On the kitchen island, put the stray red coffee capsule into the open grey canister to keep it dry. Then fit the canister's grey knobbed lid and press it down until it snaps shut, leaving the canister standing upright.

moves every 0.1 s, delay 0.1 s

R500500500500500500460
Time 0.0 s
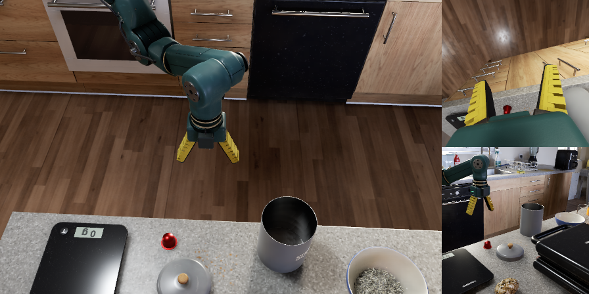C551 R493685390500600500600500497092e458650452

R498500496
R494500489
R489500481
R486500476
R483499472
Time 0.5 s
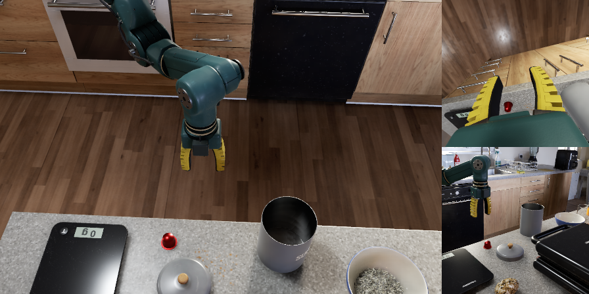C551 R489685383500600500600500497052e458648447

R481499468
R479500465
R478501463
R479502463
R481504464
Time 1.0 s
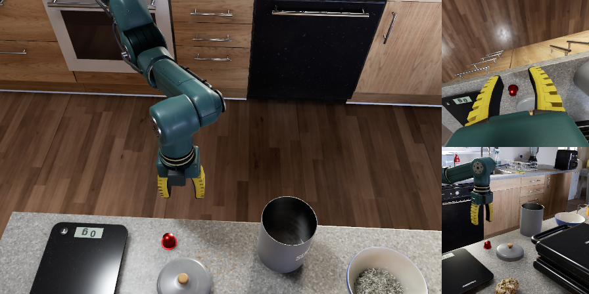C551 R477685363500600501600500497052e457640434

R484506466
R487508469
R491509474
R494508480
R497505487
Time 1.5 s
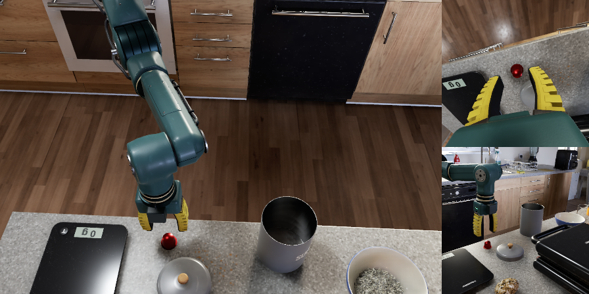C551 R471689348500600501600500497052e457629421

hold
R500501499
hold
hold
R501502500
R501506501
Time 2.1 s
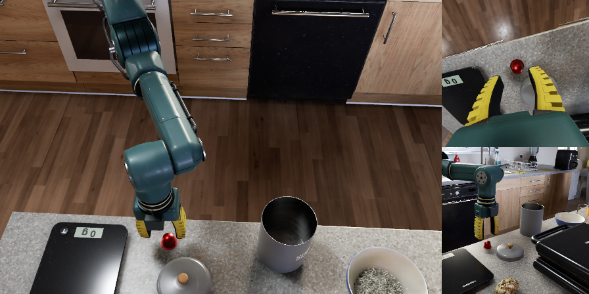C551 R470690347500600500600500497052e457627420

R501510502
R501513502
R501515501
R501516499
R501514499
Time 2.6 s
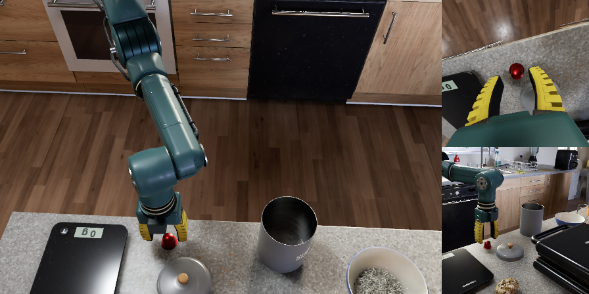C551 R471697347500600500600500497052e458626420

R500511500
R500507500
R500503500
hold
R500500500500500500467
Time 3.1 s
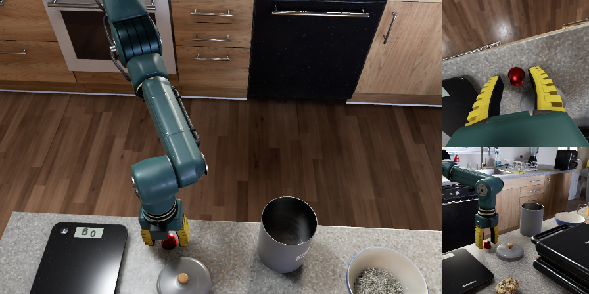C551 R471701347500600500600500497052e458625419

hold
hold
hold
hold
hold
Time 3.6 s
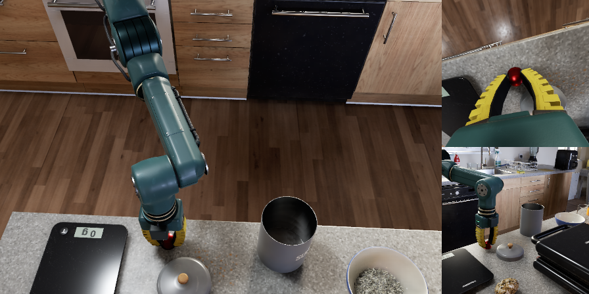C551 R471701347500600500600500497021e458625419

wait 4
R500500500500500500494
hold
R500500500500500500494
hold
R500499500
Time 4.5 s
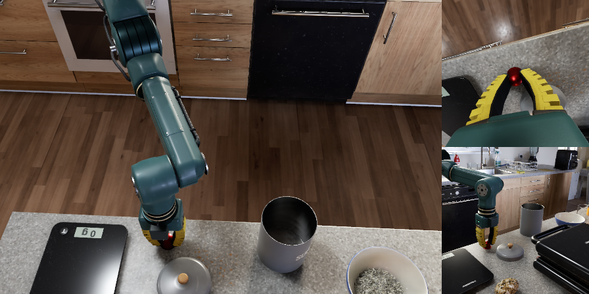C551 R471701347500600500600500497020e458625419

R500492501
R500483500
R501475500
R501469500
R500464500
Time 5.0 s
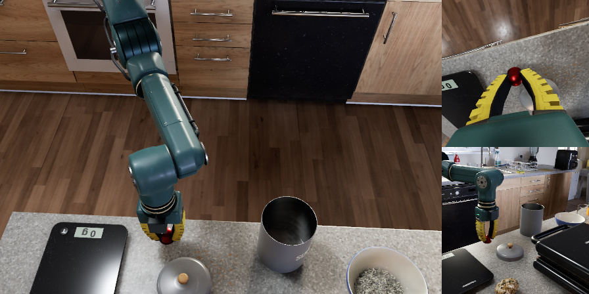C551 R471690347500600499600500497020e457628421

R499461499
R499458497
R499459498
R500462498
R500468499
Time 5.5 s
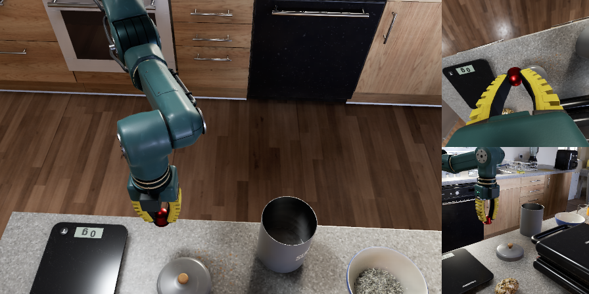C551 R471669346500600500600500497020e458624419

R501474499
R501480500
R501490500
R500497500
hold
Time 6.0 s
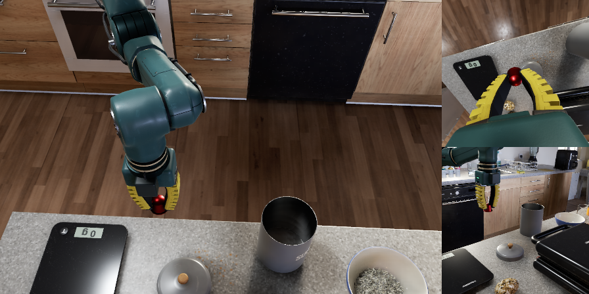C551 R471660346500600500600500497020e459621418

hold
B500501500
B500508500
B501520500
B501533500
B501544500
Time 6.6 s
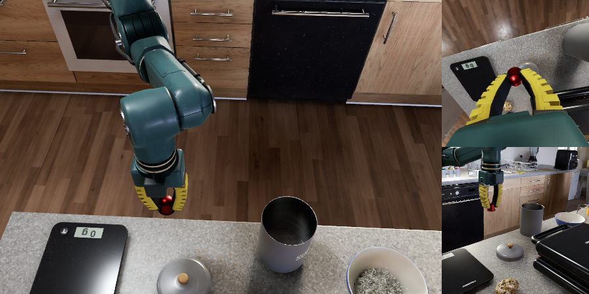C551 R479660346500600500600500497020e466621417

B501553500
B502559500
B502562500
B501562500
B502559500
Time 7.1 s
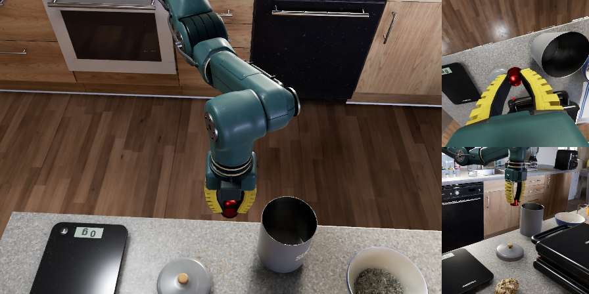C551 R511660344500600500600500497020e498621415

B502553500
B501544500
B501533500
B500521500
hold
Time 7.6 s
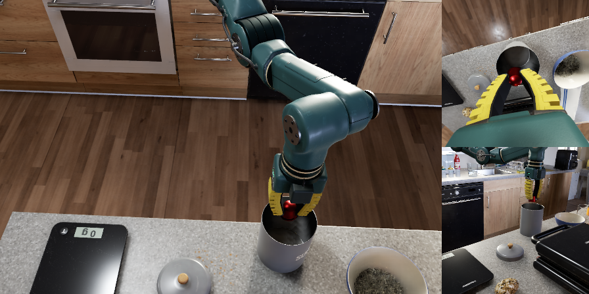C551 R533660343500600500600500497020e519621414

hold
hold
hold
hold
hold
R500504500
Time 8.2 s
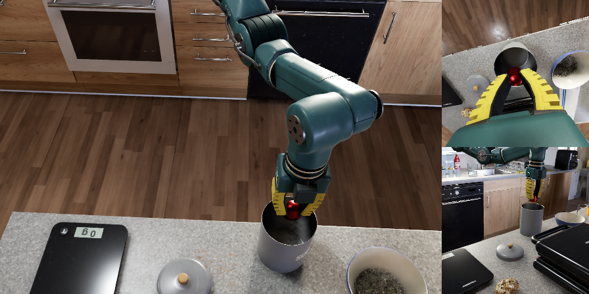C551 R533660343500600500600500497020e520621414

R500508500
R499512500
R499514500
R499517501
R499518501
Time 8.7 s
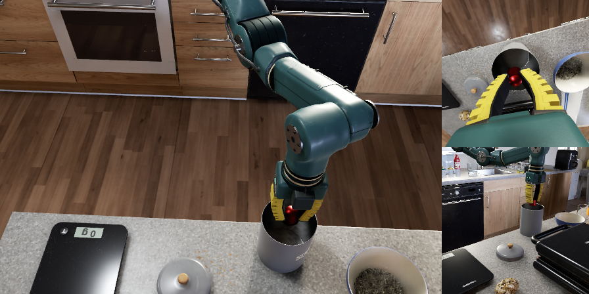C551 R533667343500600500600500497020e520623415

R500520500
R500521500
R500522500
R500521500
R500520500
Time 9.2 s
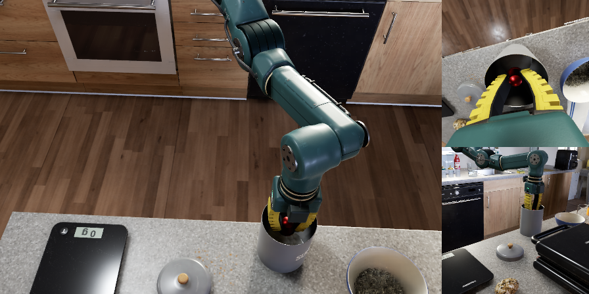C551 R533678343500600500600500497020e519625416

R500520501
R501518500
R501515500
R500512500
R500509500
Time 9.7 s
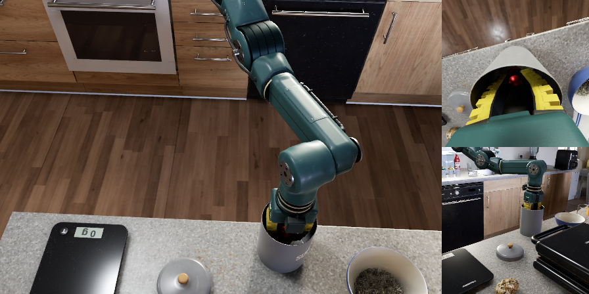C551 R533688343500600500600500497020e519627417

hold
R500501500
hold
hold
R500500499500500500520
hold
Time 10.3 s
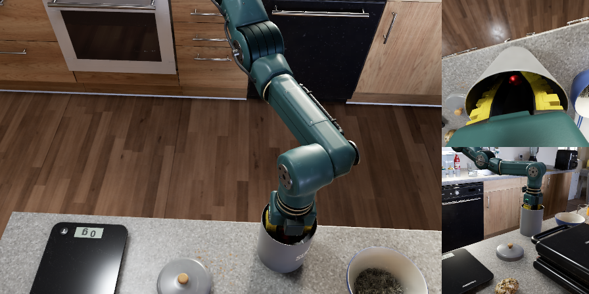C551 R533689343500600500600500497020e519627417

hold
hold
hold
hold
R500494500
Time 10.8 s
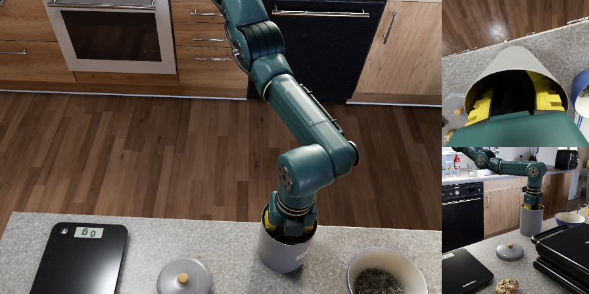C551 R533689343500600500600500497039e519626416

R500488500
R500483500
R499480500
R499476499
R499474499
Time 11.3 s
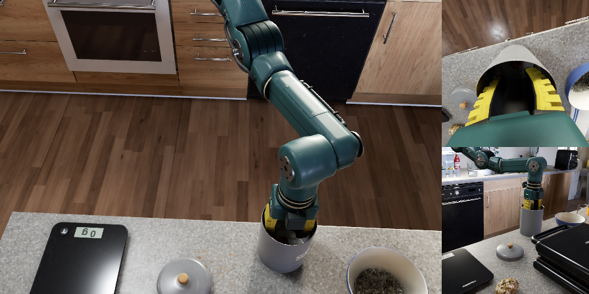C551 R533681343500600500600500497039e519626417

R500471499
R500469499
R496467498
R490469497500500500505
R480476495
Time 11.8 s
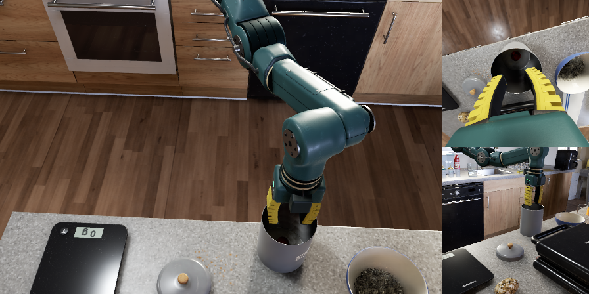C551 R531664342500600499600500497039e519621414

R471485493499500500500
R465491490
R463496489499500500500
R463498487
R463500488498500501500
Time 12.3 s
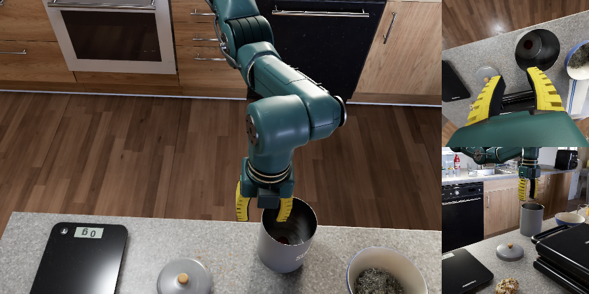C551 R514657337501600498600499497045e510619410

R464501488
R465501489498500500500
R468500489498500500500
R470501490498500501500
R472501490498500501500
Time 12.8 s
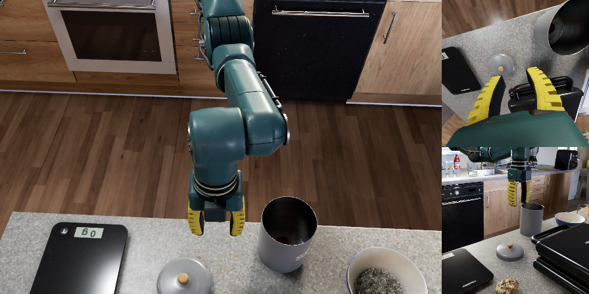C551 R495658331500600495600500497045e502615407

R474500491498500500500
R477501491498500500500
R481501491498500500500
R485501493498500500500
R488501494498500501500
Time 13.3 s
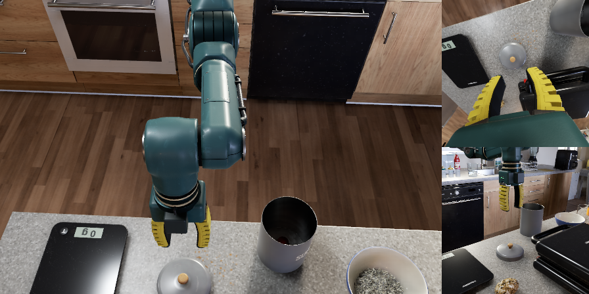C551 R482658326500600492600500497045e496610404

R493501497
R498500499
hold
hold
R500502500
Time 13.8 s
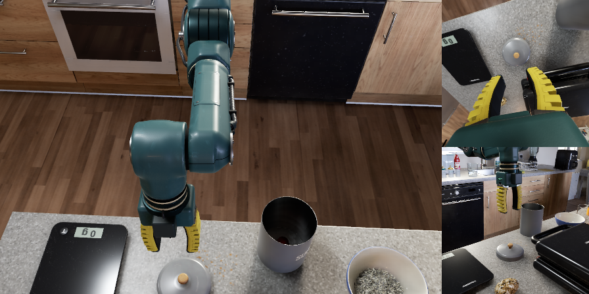C551 R480658325499600490600500497045e495610403

R500507500e500509500
R500515500e500517500
R500521501e500523500
R500524500e500525500
R500529500e500526501
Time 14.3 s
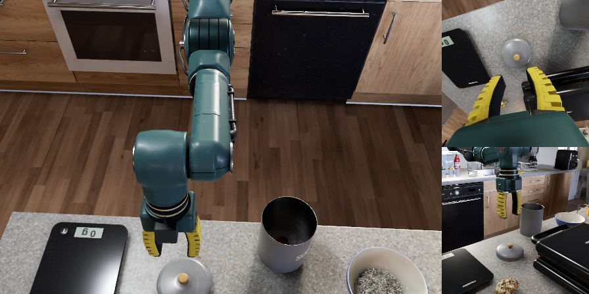C551 R480666325499600490600501497045e495619403

R500527499e500524500
R500524500e500523500
R500521500e500522501
R500520500e500520500
R500520500e500520500
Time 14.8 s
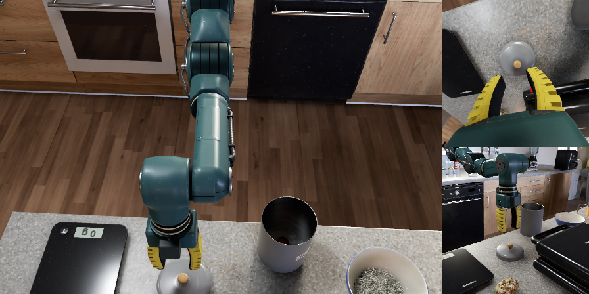C551 R480680325499600490600501497045e495632403

R500519500e500520500
R500517500e500519500
R500511499e500516500
R500504500
hold
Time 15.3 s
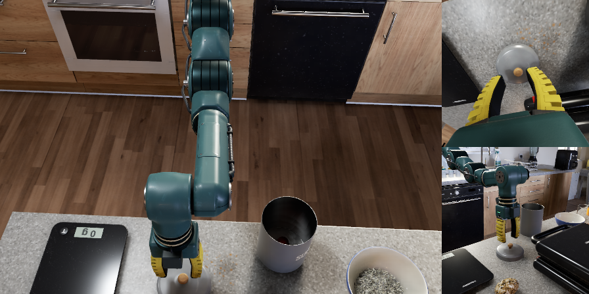C551 R480688325499600490600501497045e495640403

hold
hold
hold
R500504499
R501507498
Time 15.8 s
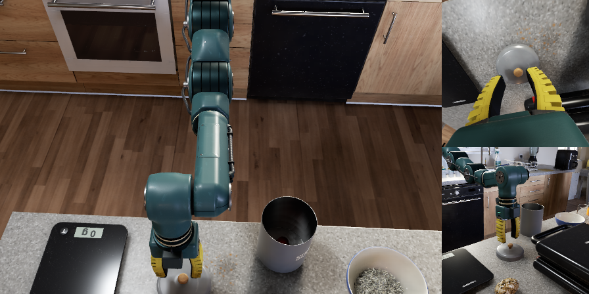C551 R480688325499600490600500497045e495640403

R502510498501501499500
R502511497
R501512497501500500500
R501513498
R500510498
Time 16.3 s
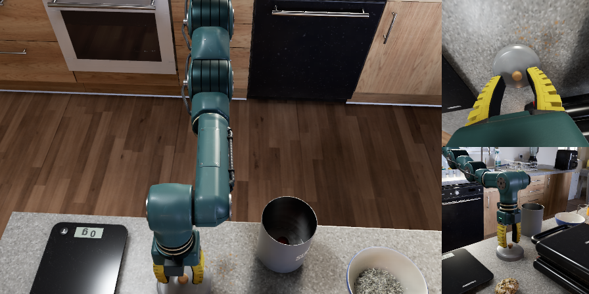C551 R481694324500600492600500497045e496636401

R500508499500500500500
hold
hold
hold
R500501501500500500460
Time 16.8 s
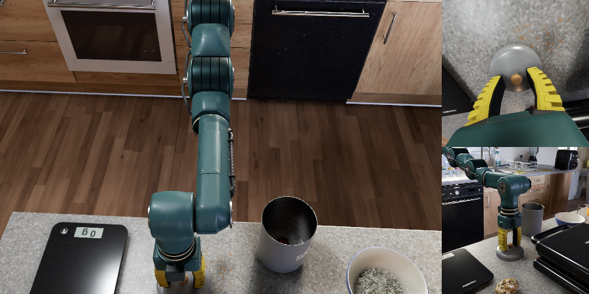C551 R481696323500600492600500497045e496635401

R499501501500500500460
R499501500501500500460
R499501500501500500490
R501501500500500500477
hold
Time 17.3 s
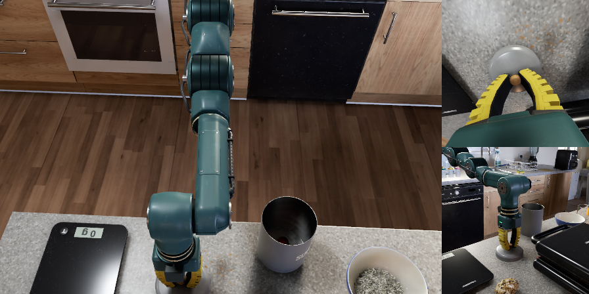C551 R481697323500600493600500497024e495634401

hold
hold
R500500500
hold
hold
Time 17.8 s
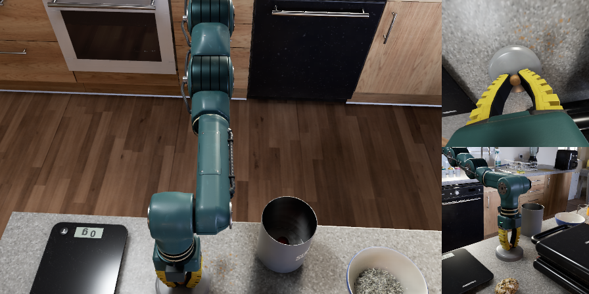C551 R481697323500600493600500497013e495634401

hold
R500494500
R500487500
R501481500
R501479501
R502476502
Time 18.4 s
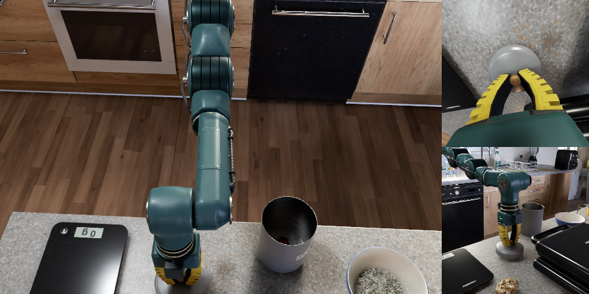C551 R481691323500600492600500497013e496635401

R503472503
R505470504
R506467504
R507465505
R508464507
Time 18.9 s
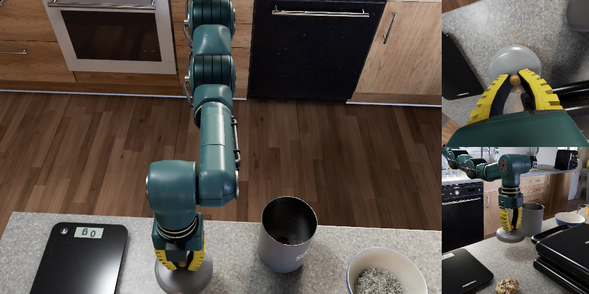C551 R483674325500600492600500497013e497633401

R513464508
R519466508
R526473509
R531480511
R535489513
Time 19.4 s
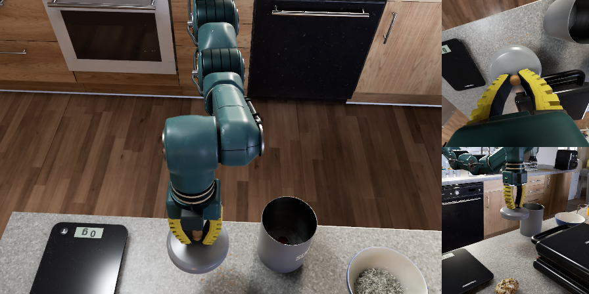C551 R493657330500600492600500497013e503628403

R538495512
R538499511
R536500512
R534501511
R533500510
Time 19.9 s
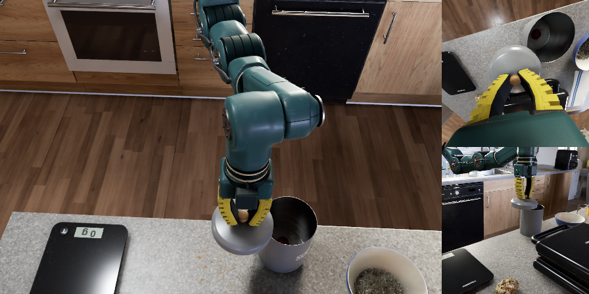C551 R512655336499600492600500497013e511627409

R531500510
R528501510
R525503509
R521502507
R516504505
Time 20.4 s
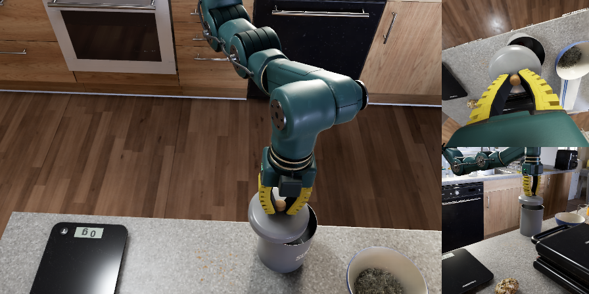C551 R529656342500600492600500497013e520628414

R510506504
R505505502
Re497488507
R500500500
hold
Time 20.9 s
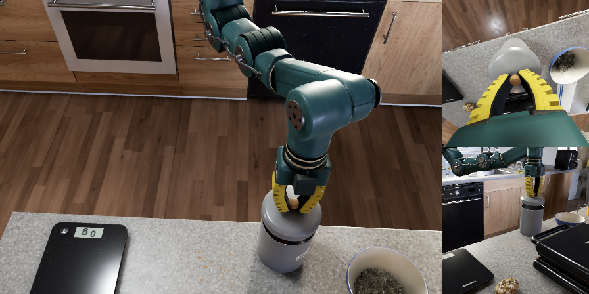C551 R533658343500600493600500497013e521628415

hold
R500504499
R500508498500500499500
R500510499
R500508499
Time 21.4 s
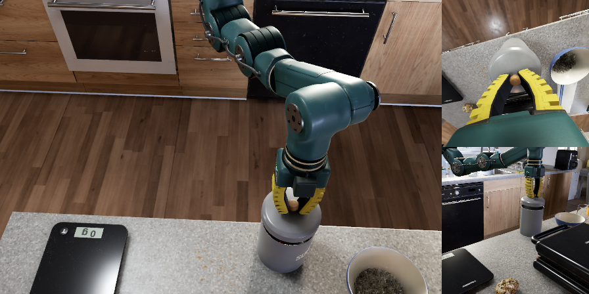C551 R533660342501600493600499497013e520630416

R500505499
hold
R500500500
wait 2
R500501500
R501502501
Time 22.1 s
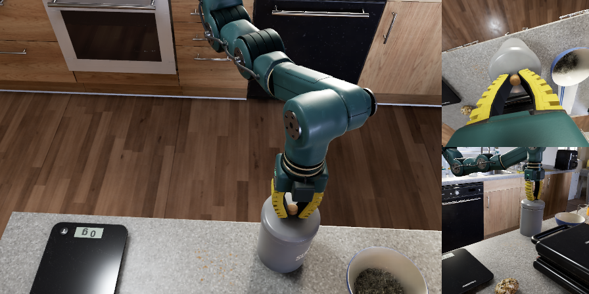C551 R533662342501600493600499497013e520630416

R501503501
R500503500
R500504500
R500504500
R500503500
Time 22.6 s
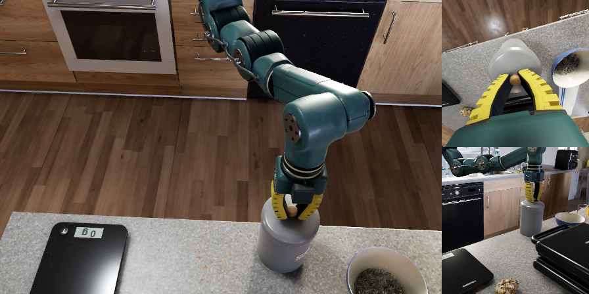C551 R533664343501600493600499497013e520632416

R500502500
R500502500
R500502500
R500503500
R500504500
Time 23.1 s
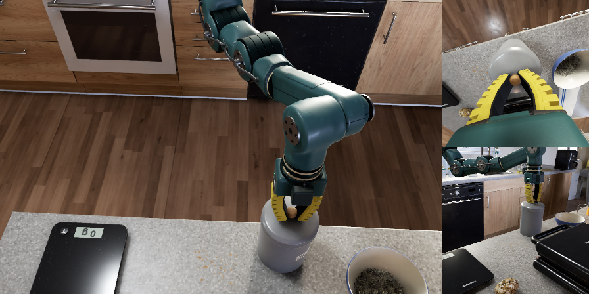C551 R533666343501600493600499497013e520632416

R500503500
R500503500
R500504500
R500500500
hold
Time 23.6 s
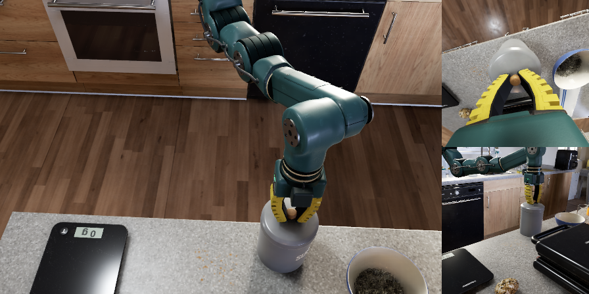C551 R533667343501600492600499497013e520633417

R500499500
hold
hold
hold
hold
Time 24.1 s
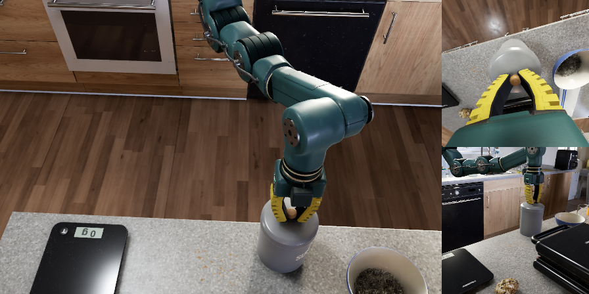C551 R533666343501600493600499497013e520633416

R499502500
R499505500
R499508500
R499510500
R499512500
R499514500
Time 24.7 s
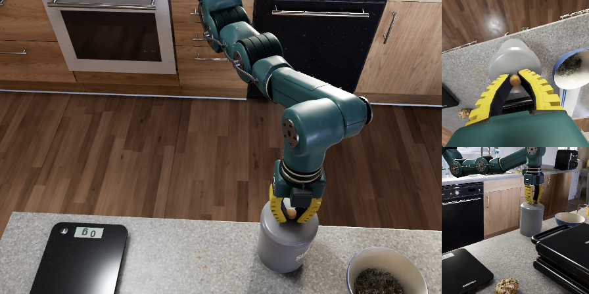C551 R533667342501600492600499497013e520633417

R499516501
R499518501
R499519501
hold
R499519501
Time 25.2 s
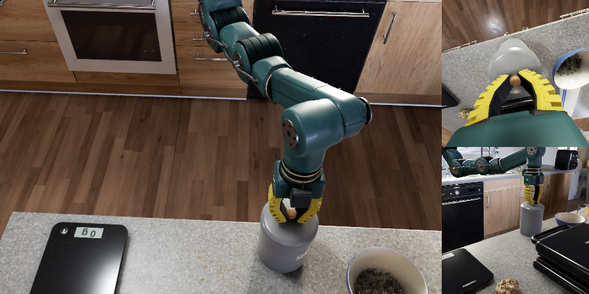C551 R533667342501600492600499497013e520634417

R499520501
hold
hold
hold
R499507501
R499512501
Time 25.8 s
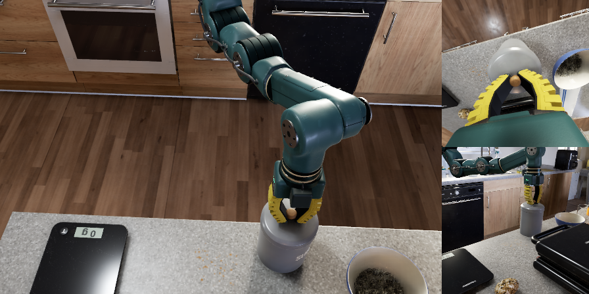C551 R533667342501600492600499497013e520634417

R499512501
R499510501
R499508501
R499507501
R499506500
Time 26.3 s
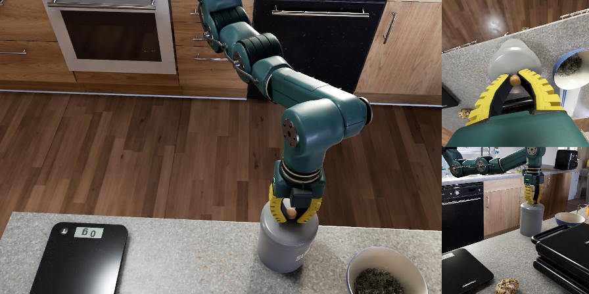C551 R533667342501600492600499497013e520634417

R499505500
hold
hold
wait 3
R499503500
R499500500
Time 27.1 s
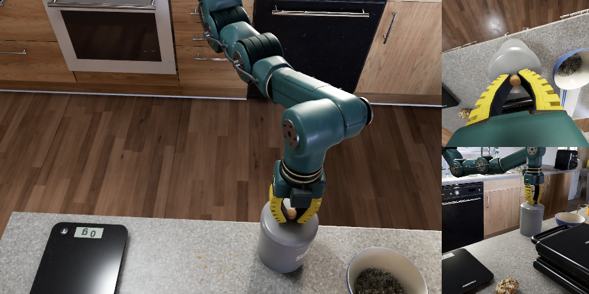C551 R533667342501600492600499497013e520633416

R499498500
R499496500
R500496500
R500497500
hold
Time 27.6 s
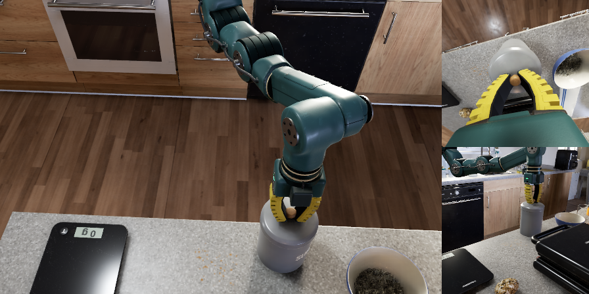C551 R533666342501600493600499497013e520632416

Re499487502
hold
hold
hold
R500496500
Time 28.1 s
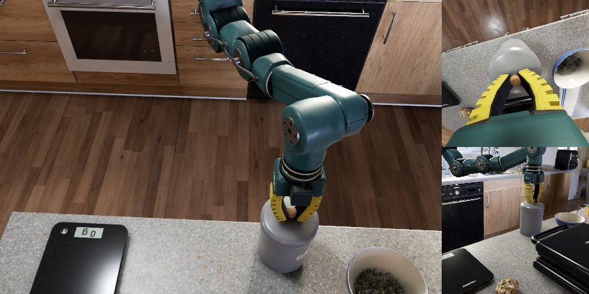C551 R533665342501600493600499497013e520632416

R500492501
R500490500
R500491500
hold
hold
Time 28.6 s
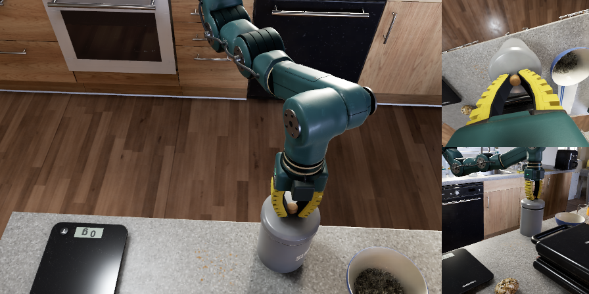C551 R533661342501600492600499497013e520630416

R500500500
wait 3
R500501500
R501503500501500500500
R501504500502500500500
R500505500
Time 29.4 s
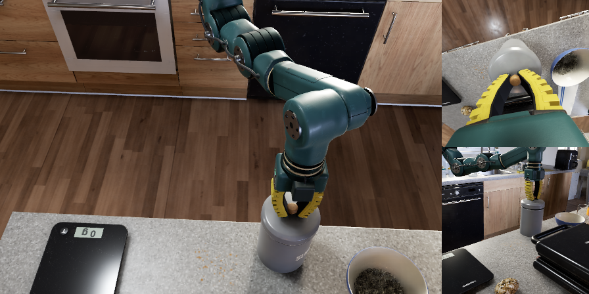C551 R533662343501600494600499497013e520629415

R499505500
R500505500
R500505500
R500506500
R500504500
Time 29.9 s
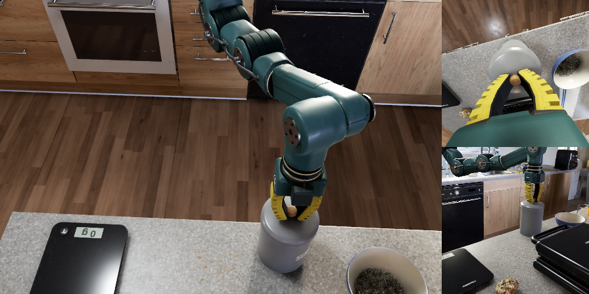C551 R533665343501600494600499497013e520631416

hold
hold
hold
R500502500
R500504500
R500506500
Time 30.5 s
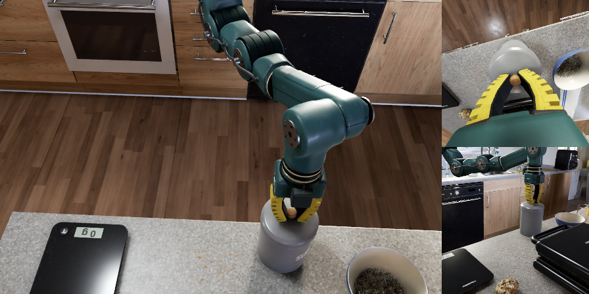C551 R533666343501600494600499497013e520631416

R500507501
R500509501
R500512502
R500515502
R500517502
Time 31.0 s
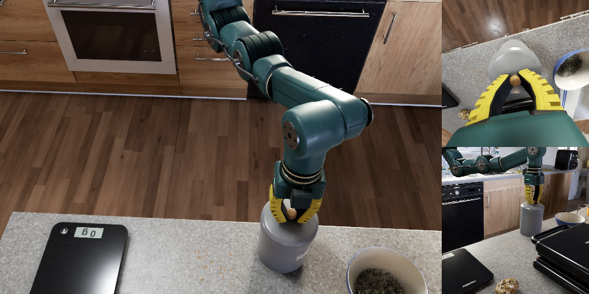C551 R533667342501600494600499497013e520632416

R500520502
R500521503
R499522503
hold
R499523503
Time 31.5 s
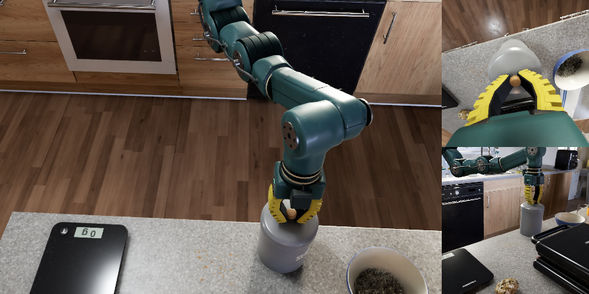C551 R533667342501600493600499497013e520633417

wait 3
R500523503
hold
hold
R499524503
hold
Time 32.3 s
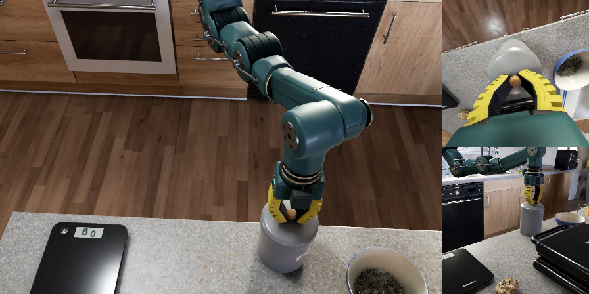C551 R533667342501600493600499497013e520633417

hold
R499508502
R499513502
R499511502
R499507502
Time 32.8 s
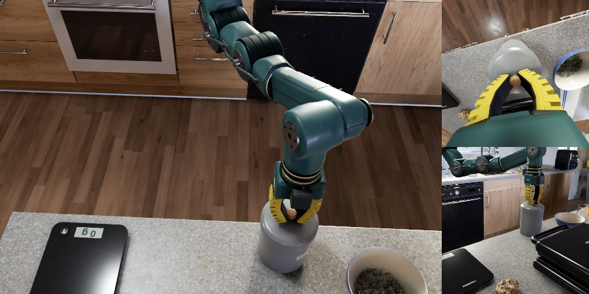C551 R533667342501600494600499497013e520632416

R499504502
R499502501
R499501501
hold
hold
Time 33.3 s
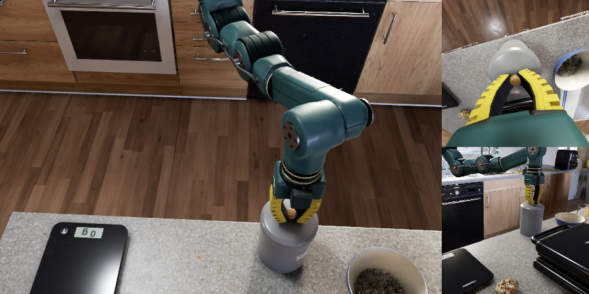C551 R533667343501600494600499497013e520632416

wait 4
R500501500
R500500500
hold
hold
R501499500
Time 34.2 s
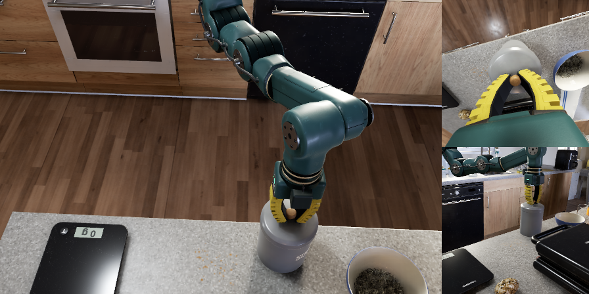C551 R533667343501600494600499497013e520632416

hold
hold
hold
hold
hold
hold
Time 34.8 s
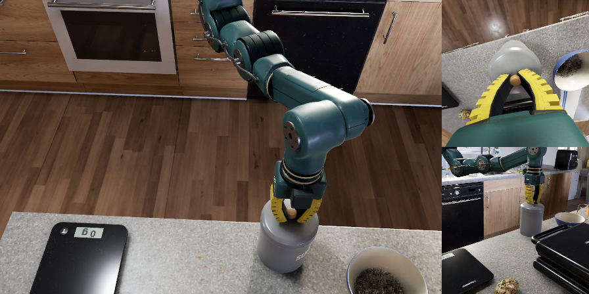C551 R533667343501600495600499497013e520632416

R500500500500500500537
hold
hold
hold
hold
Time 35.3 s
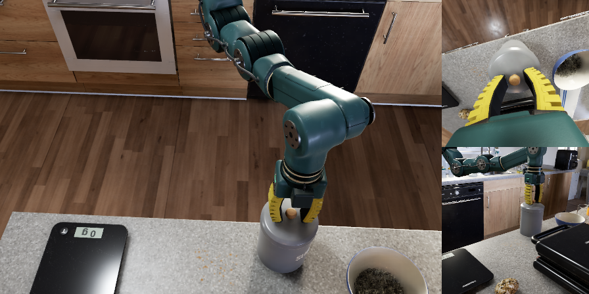C551 R533666342501600494600499497048e520631416

hold
R499499500
R499493501
R500486501499500500500
R501480502497500500500
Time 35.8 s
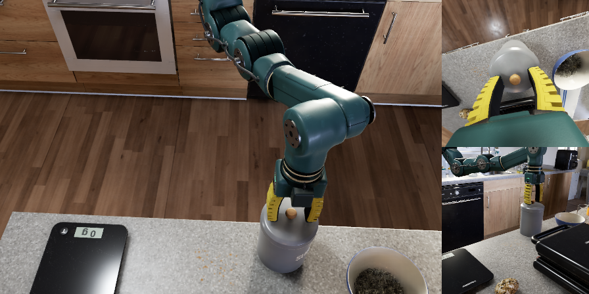C551 R533664343501600494600499497051e520630416

R499476504496500500500
R497474506495499500500
R497474509494499501500
R497477511493500501500
R497481511494500501500
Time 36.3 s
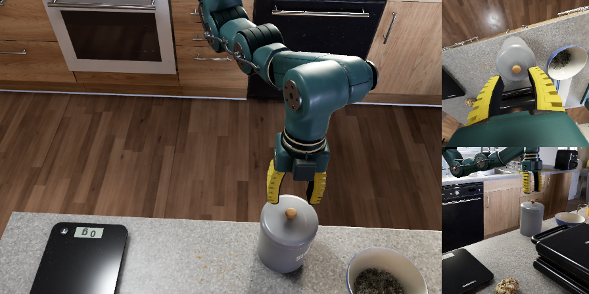C551 R532651346500599484600500497051e520628421

R496485508495500501500
R497490505497500500500
hold
hold
hold
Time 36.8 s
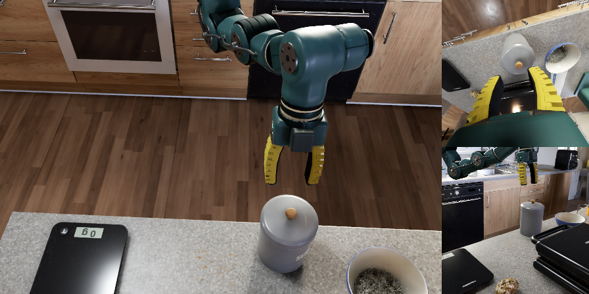C551 R531645349500597478600500498051e519628424

hold
R501504498502500500500
R502508495504500500500
R503512491505501500500
R503514490507501500500
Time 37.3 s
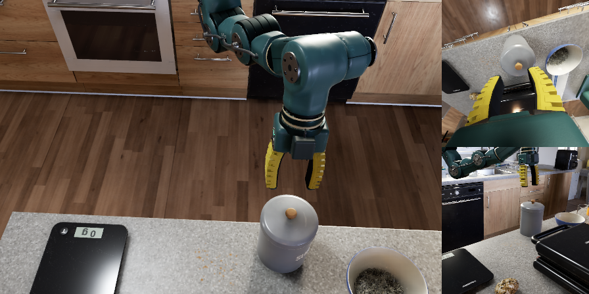C551 R532648347499599483600500497051e519626422

R503518490508500500500
R504520490507500500500
R503522492507500500500
R502521495506500500500
R501520498
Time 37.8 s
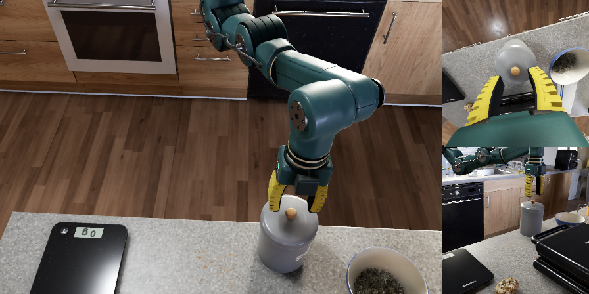C551 R533659342499600497600501497051e521622415

R501519499
R500516500
R500512500500500500500
R500506500
hold
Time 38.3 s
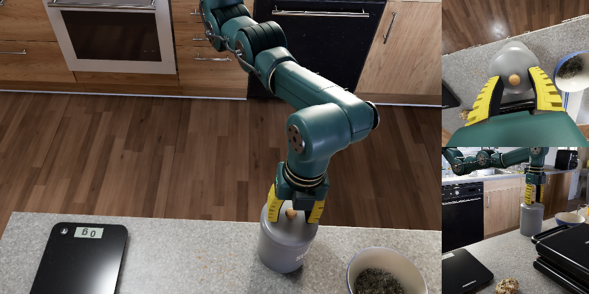C551 R533666342499600498600501497051e520626415

hold
R499499500500500500484
R499499501500500500460
R499499500500500499460
R499500500500500500460
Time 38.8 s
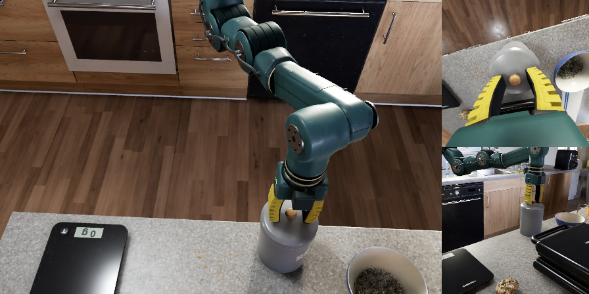C551 R533666342500600498600500497031e520626415

R498501500500500501469
R501500500500500500500
R501500500
hold
R500498500
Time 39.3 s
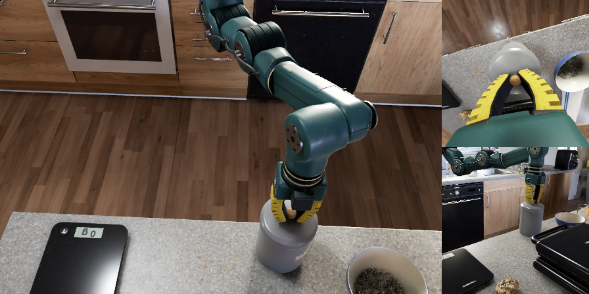C551 R533666342499600498600501496013e520626415

R500495500
R500491500
R500490500
R500490499
R500492499
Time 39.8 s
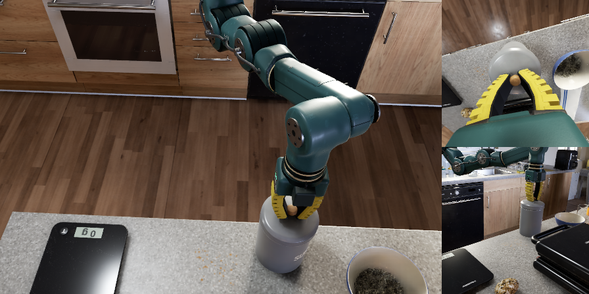C551 R533662342499600498600501497013e520624415

R500495500
hold
hold
hold
R500501500500500499500
R498501500500500498500
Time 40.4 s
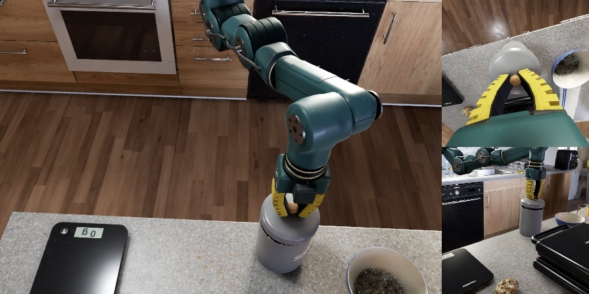C551 R533661342500600498600500497013e520623415

R498502500500500497500
R499504500
R500505500
R500504500
R500504500
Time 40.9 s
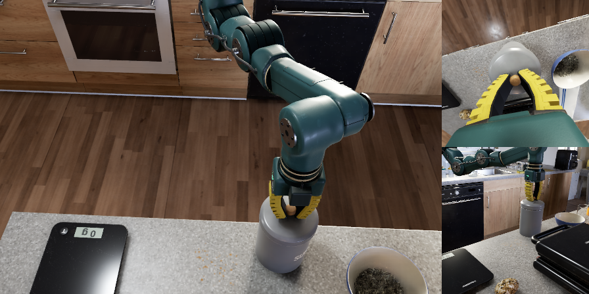C551 R532663342503600498600497497013e519625415

R499505500
R499506500
R500506500
R501504500
hold
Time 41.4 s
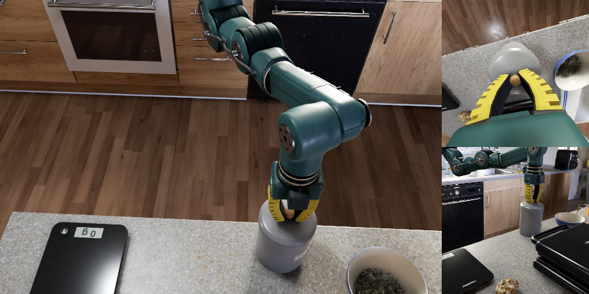C551 R532666342503600498600497497013e519626415

hold
hold
R500502500
R500505500
R500506500
R500508501
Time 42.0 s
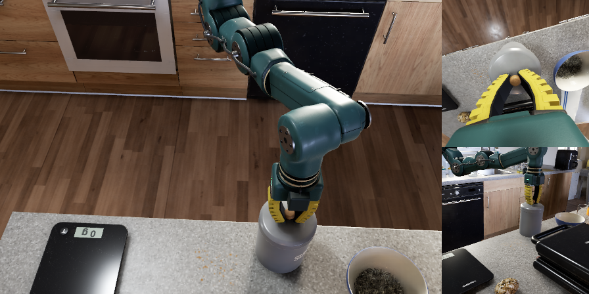C551 R532667342502600498600498496013e519627415

R500510501
R500513501
R500515501
R500517501
R500519502
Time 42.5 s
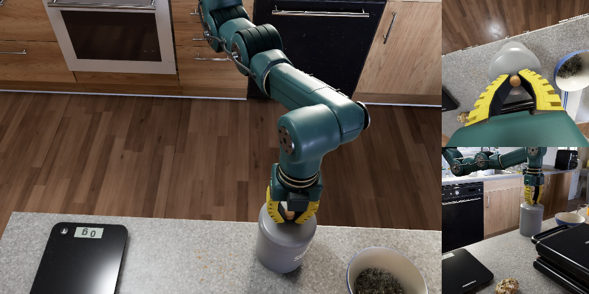C551 R532667342503600497600497496013e519628416

R500520502
R500520502
R500521502
hold
R500521502
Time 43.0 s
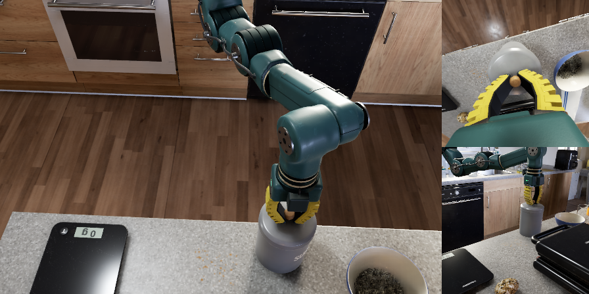C551 R532667342503600497600497496013e519628416

hold
hold
R500522502
hold
hold
R500506502
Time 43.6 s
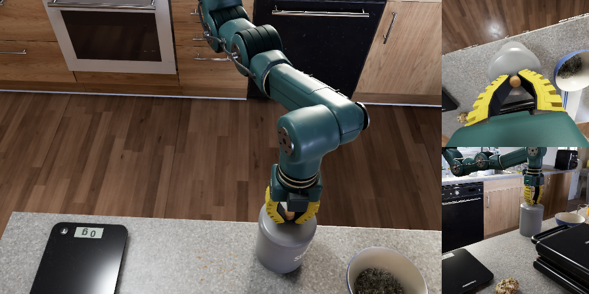C551 R532667342503600497600497496012e519628416

R500510502
R500509502
R500506502
R500505502
hold
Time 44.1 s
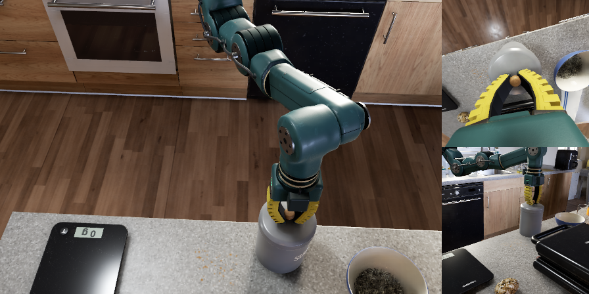C551 R532667342502600497600498496013e519628416

hold
hold
hold
R500500501500500500500
hold
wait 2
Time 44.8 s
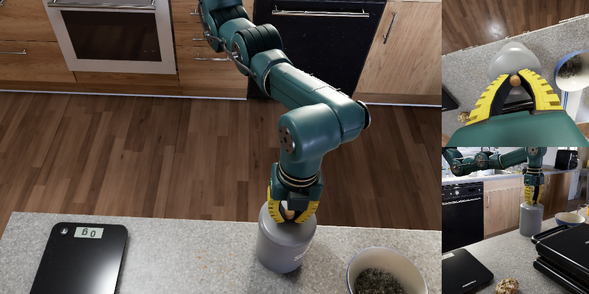C551 R532667343502600497600498496013e519628416

R500501500500500500530
hold
hold
hold
hold
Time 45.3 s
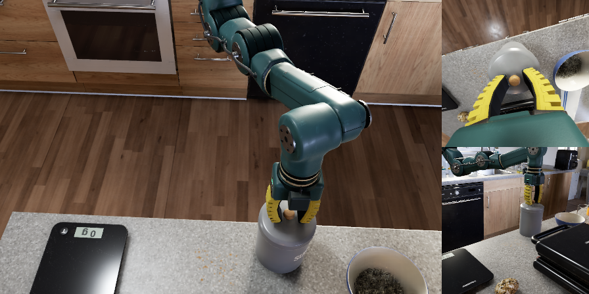C551 R532666342502600497600498496042e519627416

hold
hold
hold
R499506501
R500508501501500500500
R500507501
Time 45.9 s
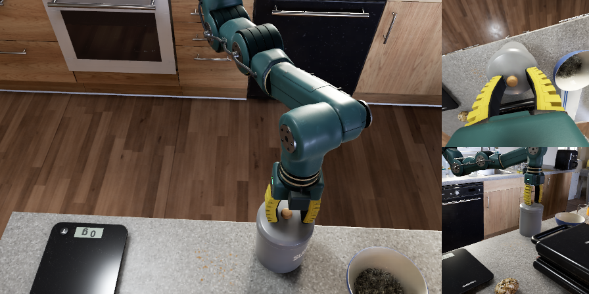C551 R532666342502600497600498496043e519627416

R500505502
R500504502
R500504501
R499503501
R499502501
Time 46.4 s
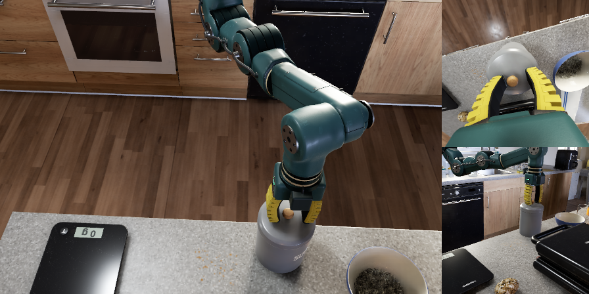C551 R533666342502600498600498496043e519627415

R498501501
R498499501
R497495501
R498491500
R499486499
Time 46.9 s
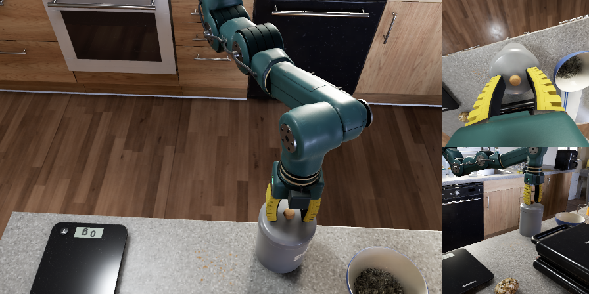C551 R532665343502600498600498496045e519626415

R500483500
R500479501497500500500
R500478503495500501500
R499479507493499501500
R497479509492499501500
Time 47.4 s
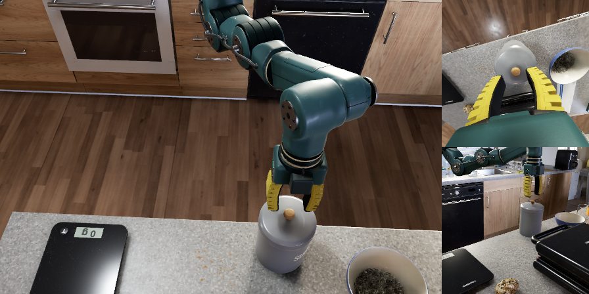C551 R532654344501600492600498497045e519624418

R496484510492500502500e498506514
R498488508493500502500e499502514
R499494505
hold
hold
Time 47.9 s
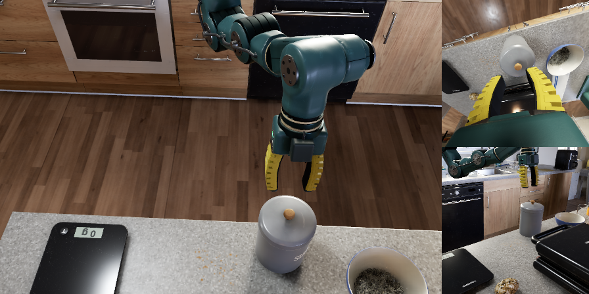C551 R531647348499598481600500498045e519626423

hold
hold
hold
hold
hold
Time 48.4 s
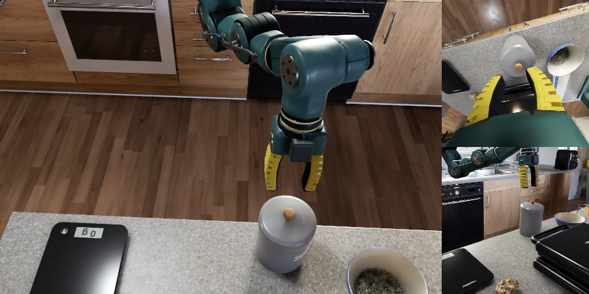C551 R530648348499598481600500498045e519626423

hold
hold
hold
hold
hold
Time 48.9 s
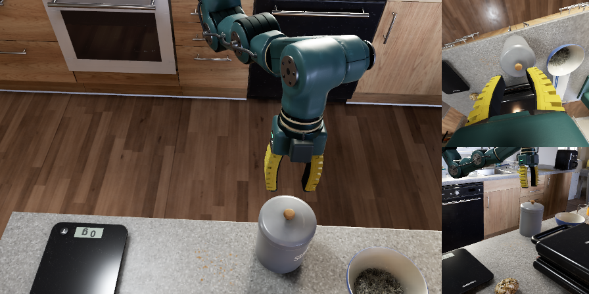C551 R530648348499598481600500498045e519626423

done
